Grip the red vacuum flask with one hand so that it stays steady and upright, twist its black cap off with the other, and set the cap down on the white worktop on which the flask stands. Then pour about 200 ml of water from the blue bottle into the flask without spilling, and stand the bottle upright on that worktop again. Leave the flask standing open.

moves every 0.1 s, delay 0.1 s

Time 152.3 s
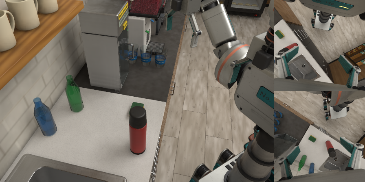C543 R546616454500600499551500414144e580593520 L584613366500600501551501414144e641579313

hold
R500502500e503500500 L500502500
R500507500e509501499 L500507500e500506500
R500514500e515504497 L500514500e500513500
R499521499e517509496 L499522499e499521499
R499528499e516515496 L499529499e497526496
R498533499e514518497 L498533499e495529494
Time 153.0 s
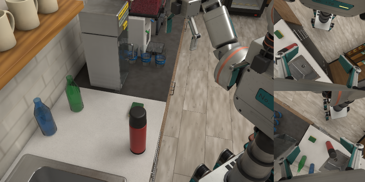C543 R546621454500600500551500414144e585595519 L584619366500600501551501414144e641586312

R498532499500500499500e511519496 L498532499501500499500e495529494
R498529499e510519495 L498529499e495528495
R499527499e508520494 L498527499e494527495
R499525499e508520494 L499526499e494527496
R499526499501500500500e507521494 L499526499e493527495
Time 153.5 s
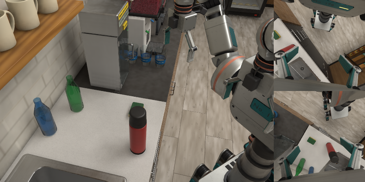C543 R545635454501600500551499414144e589604517 L583632366501600502551501414144e638598309

R499526499e507521493 L499526499500500499500e493527495
R499526499e507522493 L498526499e492527494
R499526499e508522494 L499527499e491527493
R499526500e508522494 L499527500e490527492
R500525500e509522493 L500525500e491526491
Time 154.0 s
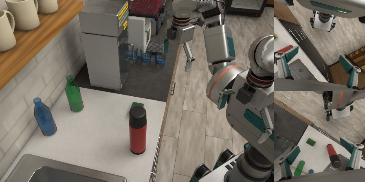C543 R545646453501600500551500414144e592614515 L583643365502600502551501414144e635609307

R501525501e511522493 L501524500e491526492
R502523501e514522491 L502522501500500500500e491525492
R502518502e517521489 L503518502500500501500e493523495
R503511502499500501500e516517490 L504511503499500501500e496516498
R504504502 L504504503e500507501
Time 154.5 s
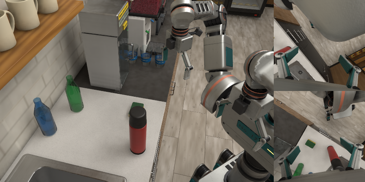C543 R545656454501600500551500414144e598623511 L583653365501600502551501414144e631619304

L503500502e501501501
L502500501500500500500e501500500
Le499501499
hold
L498501499
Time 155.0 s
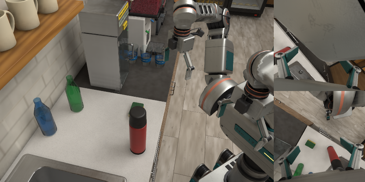C543 R547656455499600499551500414144e600624511 L585653366500600501551501414144e632620304

L500500501
R496506496500497500500e487503504 L492509504503493496500
R488514490500494500500e471508508 L479522506507484490500
R480522483500491500500e454513510 L464535510513474484500
R476526479500489500500e449514506 L455543513518468481500
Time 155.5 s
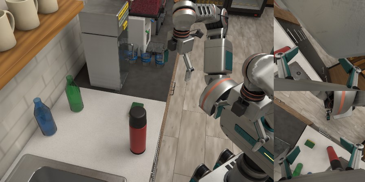C543 R545657453499600499554500416144e596625512 L582656367504600504557501418144e628622304

R476526475500489500500e453510499 L452545515522464482500
R476525472500490500500 L451546516524463484500
R474525469499491500500 L450546516526462486500
R473525467499492500500 L448546516528462489500
R473525467499493500500 L447545516530462492500
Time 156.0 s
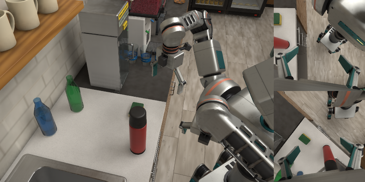C543 R533669441500600500567500426144e575628509 L560677374518588544593501462144e605652291

R474523467499495500500 L445544516530462496500
R475521467499496500500 L445543516531462500500
R476519469499497501500 L445543516531462503500
R479516472499498501500e476499479 L445543515530462506500
R482512476499498501500e476503483 L446543515529462509500
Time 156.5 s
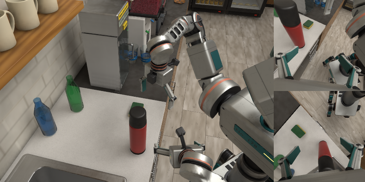C543 R522679427500600500572500431144e563626498 L536697382485560579598501518144e603686274

R487508484e481504489 L452538514526466511500
L461531512522472511500
L476519508515482509500
hold
L497502501503496503500
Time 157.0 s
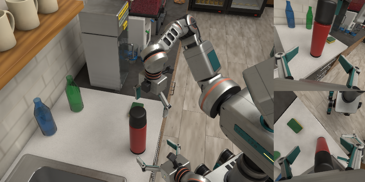C543 R518681422500600500573500432144e558626496 L519711387448532579583500555144e606703271

R500501499
hold
hold
R500500500
R496500497 L497501503
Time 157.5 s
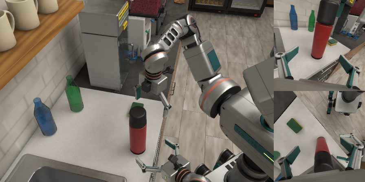C543 R518681422499600499573500432144e558627496 L518711387444528578581500558144e606705270

R486501487e486501486 L490504512
R476503476e473506477 L482509523
R469504469e465510470 L475514533
R469505468e467510468 L472516537
R473503472500500500500e473509472 L473514538
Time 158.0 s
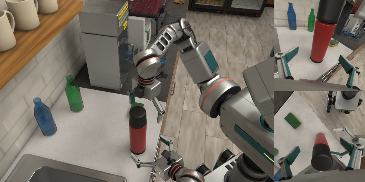C543 R510682414500600500573500432144e551628489 L512715395445529578582500558144e601706277

R481503479e479508480 L476512535
R488502488 L480510530
R494502495 L485508523
L492505513
hold
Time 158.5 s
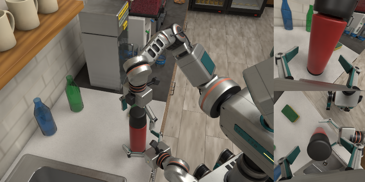C543 R504683407500600500573500432144e543630481 L503719409444529578582500558144e592708293

hold
L499500500
hold
R501500500500500500460 L500500500500500500460
R500500500500500500460 L500500500500500500460
R500500500500500500460 L500500500500500500460
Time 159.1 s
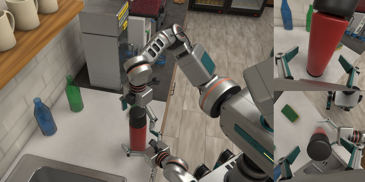C543 R504683407500600500573500432140e543631481 L503719409444528578581500558139e592709293

R500500500500500500460 L500500500500500500460
R500500500500500500460 L500500500500500500460
R500500500500500500460 L500500500500500500460
R500500500500500500460 L500500500500500500460
R500500500500500500460 L500500500500500500490
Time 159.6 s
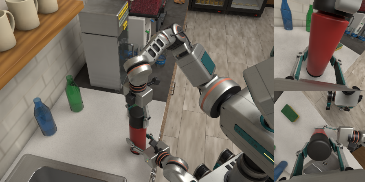C543 R504683407500600500573500432071e543631481 L503719409444528578581500558072e592709293

R500500500500499500490 L500500500500500500490
R501500500500491500490 L500500500500500500490
R501500500500479500490
R501500500500462500500e493508502
R501500500500446499500e490511502 L501500500500502500500
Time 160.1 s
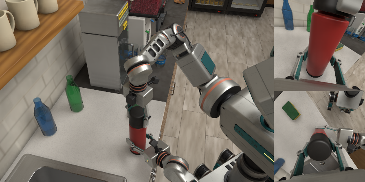C543 R504683407499600499584500445071e543631481 L502719409442529576580501561071e592708293

R501500500500434499500e491509501
R501500500500430499500e495504500
R501500500500430499500e497502499
R500500500500432499500e498501499
R499500500500433499500e498501499
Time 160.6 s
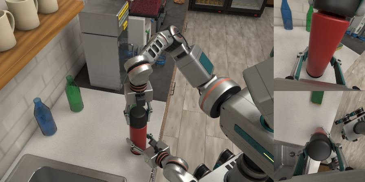C543 R504683407500600500592500540071e540633482 L503719409444529578581500558071e592708293

R500500500500433499500e498501499
R500500501500433499500e499501499
R500500501501432500500e499501499
R500500500501432500500e499501498
R499500500501433500500e499500498
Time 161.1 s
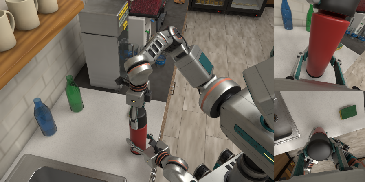C543 R504683407501600500516500599071e540634482 L503719409444529578581500558071e592709293

R499500501501433500500e500499498
R500500501501433500500e500499498
R500500501501433500500e500499498
R500500500501433500500e500499498
R499501500501432500500e500499498
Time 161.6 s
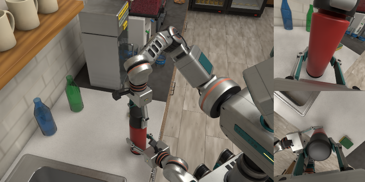C543 R504683407500600500433500574071e539634482 L503719409444529578581500558071e592709293

R499501500501432500500e500500499
R499501500500432500500e500500499
R499501500500433500500e499501500
R499501500500433500500e499501500
R499501500500433500500e499501500
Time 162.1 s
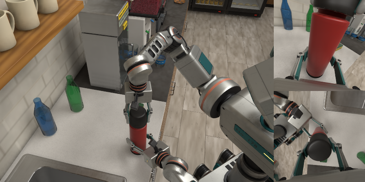C543 R504683407500600500404500473071e539634482 L503719409444528578581500558071e592709293

R499501500500433500500e500501501
R500501500500433500500e500501501
R500501500500433500500e499501501
R500502500500433500500e499501501
R500502500500438500500e499501501
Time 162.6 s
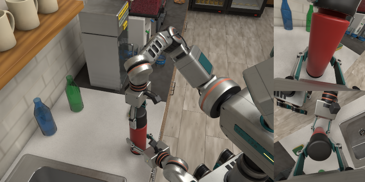C543 R504682407499600500470500405071e539634482 L503719409444528578581500558071e592709293

R500502500500446500500e499501500
R500502500500463500500
R500502500500480500500
hold
hold
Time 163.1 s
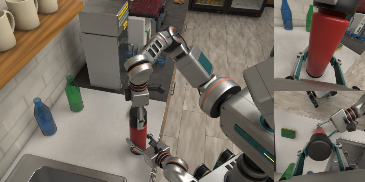C543 R504682407499600500521500402071e539635482 L503719409444528578581500558071e592709293

hold
R500500500
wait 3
R500500500500500500517
hold
hold
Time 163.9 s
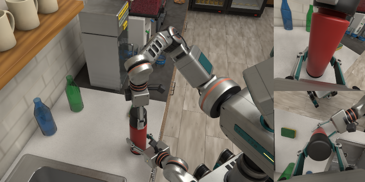C543 R504682407499600499522500402071e539635482 L503719409444528578581500558071e592709293

hold
hold
R500501500500511500500
R500501501500527500500
R500501501500541500500
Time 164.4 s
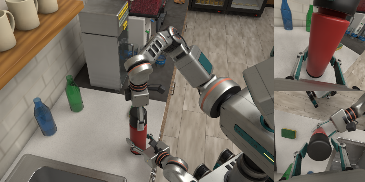C543 R504682407499600499510500400088e539634482 L503719409444528578581500558071e592709293

R499500500500548499500e499501500
R500500499500550499500e498501499
R500499499500550500500e498501499
R500499500500540500500
R500499500500524500500
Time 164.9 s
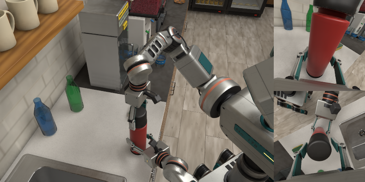C543 R504682407499600500443500418088e539634482 L503719409444528578581500558071e592709293

hold
hold
hold
R500500500500500500460
R500500500500500500460
R500500500500500500460
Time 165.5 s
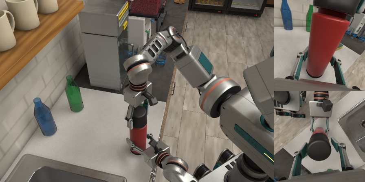C543 R504682407500600500436500423088e539634482 L503719409444528578581500558071e592709293

R500500500500500500460
R500500500500500500460
R500500500500500500490
R500500500500499500490
R500500500500495500490
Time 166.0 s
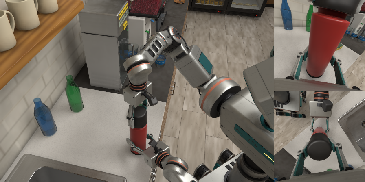C543 R504682407500600500436500423071e539634482 L503719409444528578581500558071e592709293

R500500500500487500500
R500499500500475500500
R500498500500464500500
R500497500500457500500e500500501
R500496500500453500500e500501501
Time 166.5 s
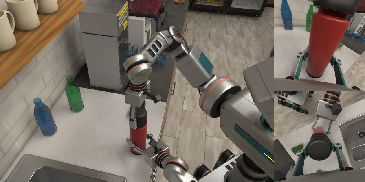C543 R504682407500600500469500405071e540634482 L503719409444529578581500558071e592708293

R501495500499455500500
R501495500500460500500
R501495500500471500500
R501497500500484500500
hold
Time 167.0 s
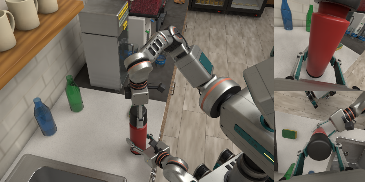C543 R504680407500600499521500402072e540633482 L503719409444528578581500558071e592709293

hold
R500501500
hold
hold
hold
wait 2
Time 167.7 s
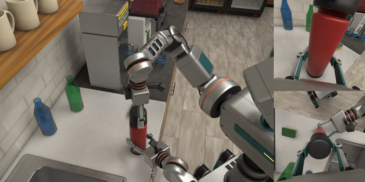C543 R504680407500600499522499402072e540633482 L503719409444529578581500558071e592709293

hold
hold
R500499501
R500497500
R500493500
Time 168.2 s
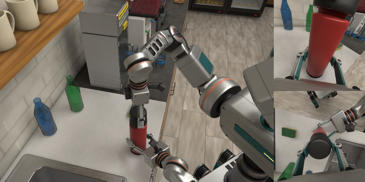C543 R504680407500600499522499402070e540633482 L503719409444529578581500558071e592708293

R500487500
R500482500
R500484500
hold
hold
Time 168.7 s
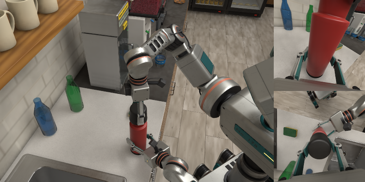C543 R504675407500600499522499402070e542631480 L503719409444528578581500558071e592709293

hold
hold
R500491499
R501482498500501500500e520479489
R500474499500505500500e522478486
R499470502500512501500e514486488
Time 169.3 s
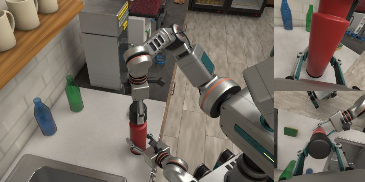C543 R504672407500600499521499402070e546626477 L503719409444529578581500558071e592709293

R492465507500524501500e500498491
R483465514500534500500e491505493
R470479525500539500500e487509498
R458500536500541500500e485514507
R451524543501542500500e483520517
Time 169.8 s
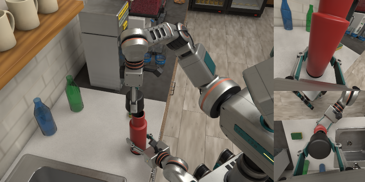C543 R498659413499600499480499402070e544628476 L503719409444528578581500558071e592709293

R451539544500543500500e481526524
R460552539501544500500e479533530
R468561533500544500500e479539533
R473569527500544500500e479543533
R477573522500544500500e481545531
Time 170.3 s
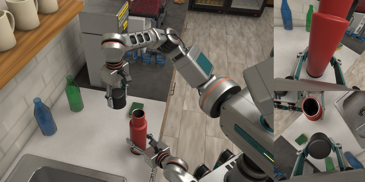C543 R481676428500600500429500429070e537639485 L503719409444528578581500558071e592709293

R479574519500544501500e483544527
R481573517500543501500e485543523
R484574515500540500500e487543521
R487573511500535500500e489541518
R492566508500526500500
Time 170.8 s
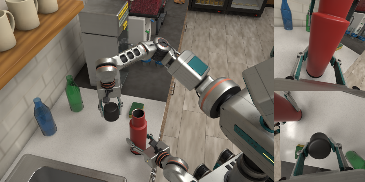C543 R472708437500600501401500486070e529658496 L503719409444529578581500558071e592709293

R496555504499519501500
R498540502499512501500
R499527501499507501500
R500514501500504500500
hold
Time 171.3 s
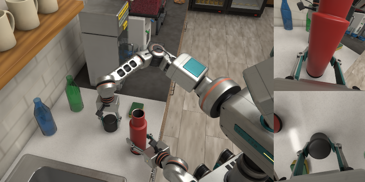C543 R469731439499600500401499515070e527669501 L503719409444528578581500558071e592709293

R500503500
hold
hold
R500500500500500500500
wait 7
R500500500500500500540
R500500500500500500540
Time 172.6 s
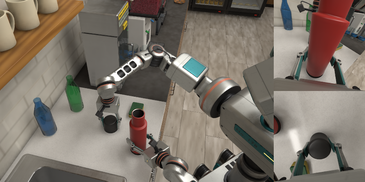C543 R469731439500600500401500516070e527669501 L503719409444528578581500558071e592709293

R500500500500500500540
R500500500500500500540
R500500500500500500521
hold
hold
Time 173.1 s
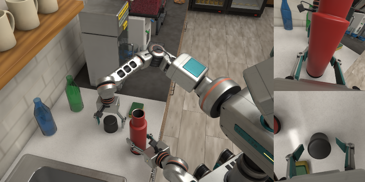C543 R469731439500600500401500516120e527669501 L503719409444528578581500558071e592709293

hold
R500496500
R500481500
R497462500499501500500
R488445497495507501500
R478440495489515503500e502485493
R464449493482524506500
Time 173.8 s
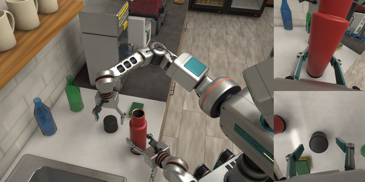C543 R467718439499600497402500520120e528663499 L503719409444528578581500558071e592709293

R454462492477532509500
R446471492475536512500
R443475491475538516500
R442476491477538519500
R442478492479539522500e502519515
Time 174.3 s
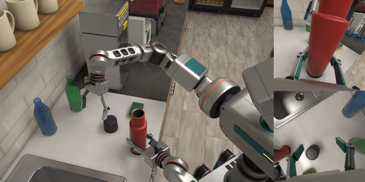C543 R447702435475592471423499564120e528667502 L503719409444528578581500558071e592709293

R442481493481538525500e500518511
R442487495484538527500e498517507
R444498497487538529500e495514500
R447509498490536529500e491514491
R456520499493531527500e488511486
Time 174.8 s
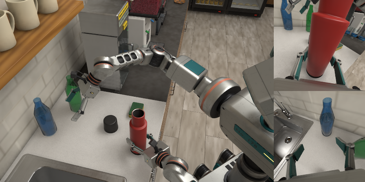C543 R425697434434571477465498594120e528672504 L503719409444529578581500558071e592709293

R466523501495524523500e488505483
R480517500497515516500
R491509500
R498504499500502503500
hold
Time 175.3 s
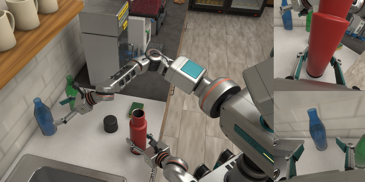C543 R411704434412548499499500600120e524675498 L503719409444528578581500558071e592709293

L500500500
hold
R490505500
R476513499e493495483
R462522498e488492471
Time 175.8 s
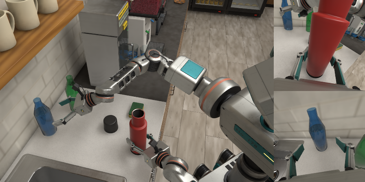C543 R410705434412548499499499600120e523675498 L503719409444528578581500558071e592709293

R454526499e485493463
R456526500e485499463
R462521500e487506469
R474513500500500501500
hold
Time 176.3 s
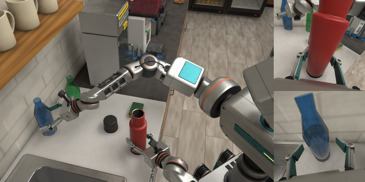C543 R391716434412548500499499600120e517674482 L503719409444528578581500558071e592709293

R495503499
hold
R500500500
hold
R500500500500500500460
R500500500500500500460
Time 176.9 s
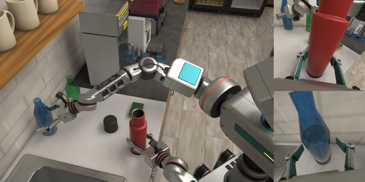C543 R390716434412547500499499600120e516675481 L503719409444528578581500558071e592709293

R500500500500500500460
R500500500500500500460
R500500500500500500460
R500500500500500500460
R500500500500500500460
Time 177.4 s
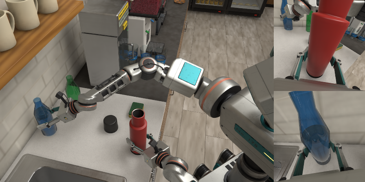C543 R390717433412547499499499600069e516675481 L503719409444528578581500558071e592709293

R500500501500500500490
R500497501500500500490
R501485500500499500490
R507473498501497500500
R524464492505489501500
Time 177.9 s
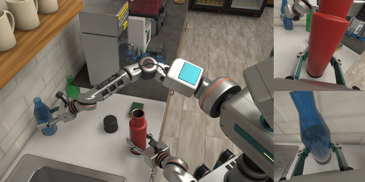C543 R390716434412548499498499600069e516675481 L503719409444528578581500558071e592709293

R544465488508482501500
R558474487511475502500
R564481486512471503500
R567485485512469504500e531511558
R568486484512469505500
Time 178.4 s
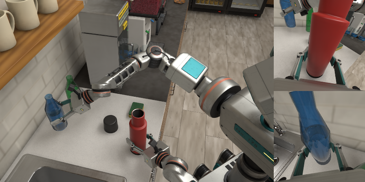C543 R410704429414547479469485594069e525669498 L503719409444528578581500558071e592708293

R567486484511469506500
R566486484511469508500
R567487483510469509500
R568487482510469510500
R568488482509469510500
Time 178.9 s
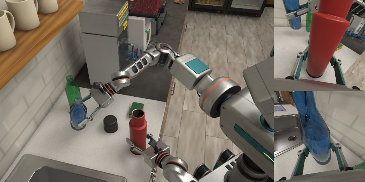C543 R441698422427544448432464564069e541680522 L503719409444528578581500558071e592708293

R567489482508469511500
R563488482507469513500
R556487481506469514500
R543485479506471517500
R530484476505472519500
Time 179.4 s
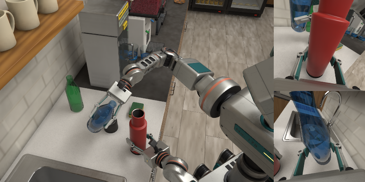C543 R464694415446540426421447529069e547690528 L503719409444528578581500558071e592708293

R519483475504474521500
R511483475502475522500
R506482476501477523500
R502482477499479523500
R499484480498483520500
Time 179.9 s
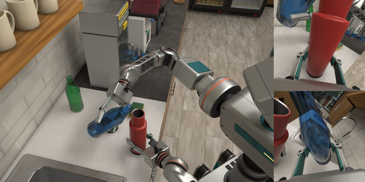C543 R471688405466530411436423498069e545687527 L503719409444528578581500558071e592708293

R498488484497487515500
R498492491498493509500
R500495496499497505500
hold
hold
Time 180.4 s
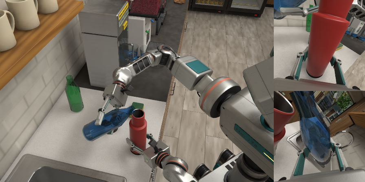C543 R470685399475523406452413491069e541683523 L503719409444528578581500558071e592709293

R500498500
hold
R498495500499500504500
R494490501498499511500
R492485501497499516500
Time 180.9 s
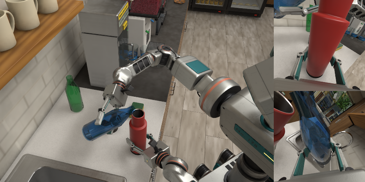C543 R470684399475522406454412492069e541683523 L503719409444528578581500558071e592709293

R491482501496500519500
R494482500496500518500
R496483500497501515500
R498485501498500512500
R499488501498500510500
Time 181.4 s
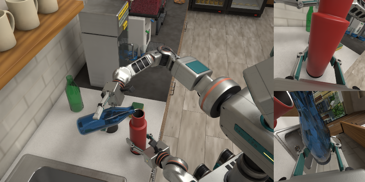C543 R467677399471510405479402496069e541685523 L503719409444528578581500558071e592709293

R500491501498500508500
R500494500499500505500
R500496500500500503500
R501496499
R501497499500500502500
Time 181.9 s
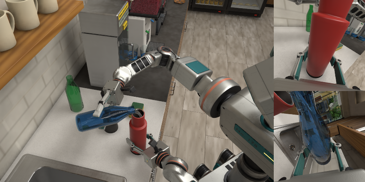C543 R467675400470507405486401497069e541685523 L503719409444528578581500558071e592709293

R501497499
R500497500499500502500
hold
hold
R501497500500500501500
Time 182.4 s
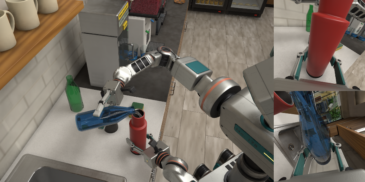C543 R467674399470506405488401498069e541686523 L503719409444528578581500558071e592709293

R501497500500500502500
R501497500
R501497500
R501497500499500501500
R500497500
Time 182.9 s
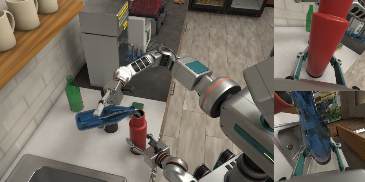C543 R467674399470505405490401498069e541686523 L503719409444528578581500558071e592709293

R500497500500500502500
R500497500500500502500
hold
R501497500
R501497500499500501500
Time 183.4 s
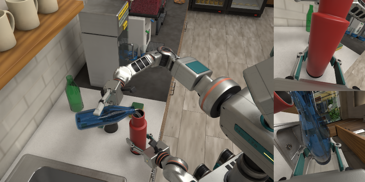C543 R467673399470504405492400498069e541686523 L503719409444528578581500558071e592709293

hold
R501497501500500502500
R501497501500500502500
hold
hold
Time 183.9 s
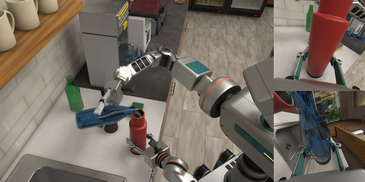C543 R467672400470503405494400499069e541686523 L503719409444528578581500558071e592709293

R500498500500500501500
R500500500500500499500
R500505500501500495500
R501512500502500489500
R502518500503500483500
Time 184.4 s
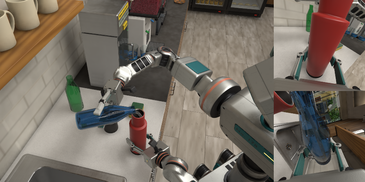C543 R467674399470506405489401498069e541686523 L503719409444528578581500558071e592709293

R504521501504500479500e500499499
R506522501505500477500
R506521506504504476500
R505518514503511475500
R504516522503517474500
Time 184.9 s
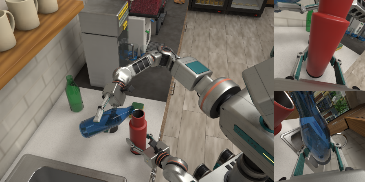C543 R469684401470521407456411494069e542685524 L503719409444528578581500558071e592709293

R502515526501520473500
R500514523500520475500
R499510516499514483500
hold
hold
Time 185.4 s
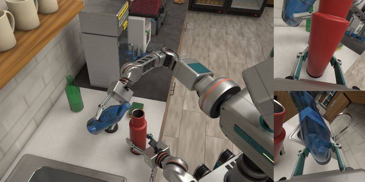C543 R469689410458533416430428507069e547691528 L503719409444528578581500558071e592709293

hold
hold
hold
hold
hold
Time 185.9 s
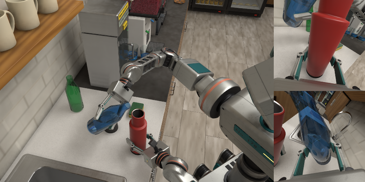C543 R469689410458533416430429507069e547691528 L503719409444528578581500558071e592709293

R496505509499509491500
R489511517497519482500
R475515523494527477500
R461515523493531478500
R445515520492533482500
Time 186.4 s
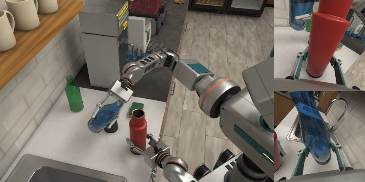C543 R462694416445540427421447530069e547691528 L503719409444528578581500558071e592709293

R433514518492534485500e480466480
R426512517491535487500
R423511518490536489500
R422511518488536490500
R422511518488536492500
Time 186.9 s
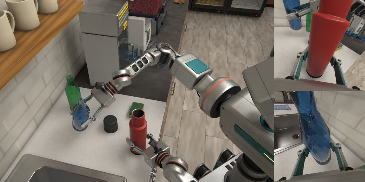C543 R432700424423546455439470574069e537675516 L503719409444528578581500558071e592709293

R423510518487536493500
R424509518486536495500e464485439 Le500498500
R425510518486535496500e464494434
R429514516486533497500
R446523513489526499500
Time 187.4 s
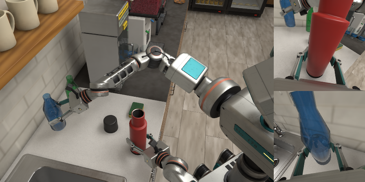C543 R399706432413548488483493598069e522669491 L503719409444528578581500558071e592708293

R465529508493518500500
R483529505
R494523502
R500514500
R501506500500500500500
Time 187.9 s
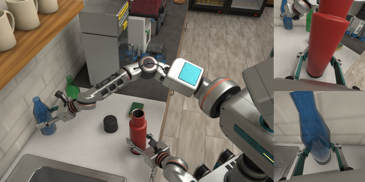C543 R389716434412547499498499600069e516673481 L503719409444528578581500558071e592709293

R501501500
hold
hold
hold
R501499500
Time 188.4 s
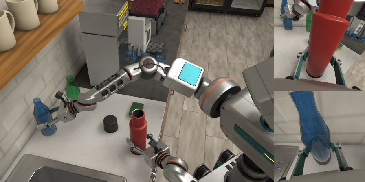C543 R389716433412547499498499600069e516673480 L503719409444528578581500558071e592709293

hold
hold
hold
R500500500500500500540 L501500500499500500540
R500500500500500500540 L501500500499500500540
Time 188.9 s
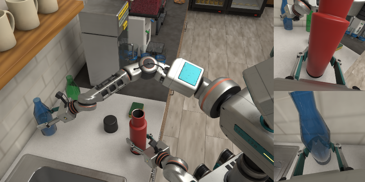C543 R390716433412547499498499600069e516673481 L503719409444528578581500558071e592709293

R500500500500500500540 L500500500499500500540
R499499500500500500528 L500499500500500501540
L500499500500500501533
hold
hold
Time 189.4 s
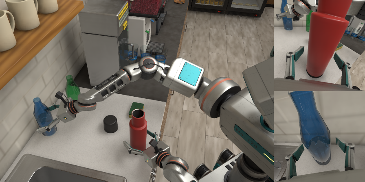C543 R389716433412547499498499600120e516673480 L503720409444528578581501558130e592709293

hold
R501500500
R511495500 L506497492
R525489501 L514492480
R540478501 L524487466
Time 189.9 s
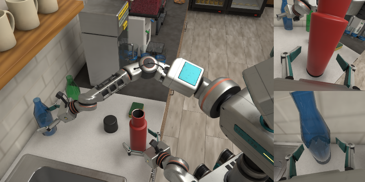C543 R392715433412547499498499600120e517672483 L504719407444529578581501558130e593708290

R551471499 L532483457
R555467496 L535483453
R554466491 L536483452
R548468489 L534484456e534489458
R542472489 L530485461
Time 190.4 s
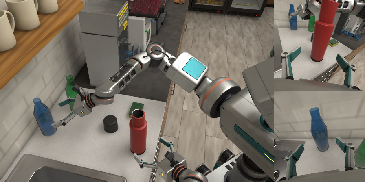C543 R412703432412547499498499600120e525665494 L517712389443528577581501559130e603706274

R529481492 L520488473
L511494486
L503498495500501499500
R500500500
hold
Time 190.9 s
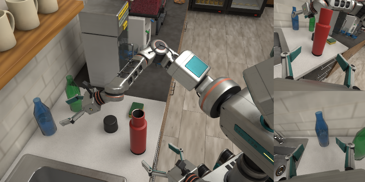C543 R422697429412547499498499600120e529660498 L524709380444529578581501558130e612704264

hold
R500500500
hold
R499501500
hold
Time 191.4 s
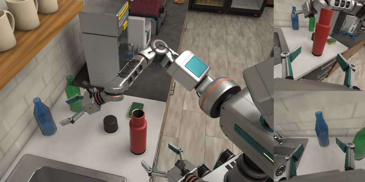C543 R422697429412547499498499600120e529660498 L523709380444529578581500558130e612704264

hold
hold
hold
hold
hold
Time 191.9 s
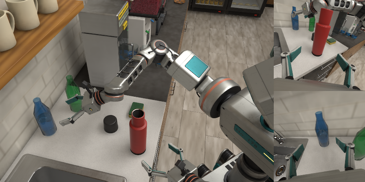C543 R422697429412547499498499600120e529660498 L523709380444529578582500558130e612703264

hold
hold
hold
hold
hold
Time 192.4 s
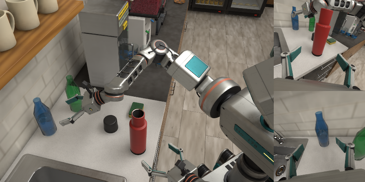C543 R422697429412547499498499600120e529660498 L523709380444529578582500558130e612704264

hold
hold
hold
hold
hold
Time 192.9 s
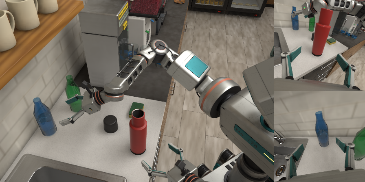C543 R422697429412547499498499600120e529660498 L523709380444529578581500558130e612704264

done
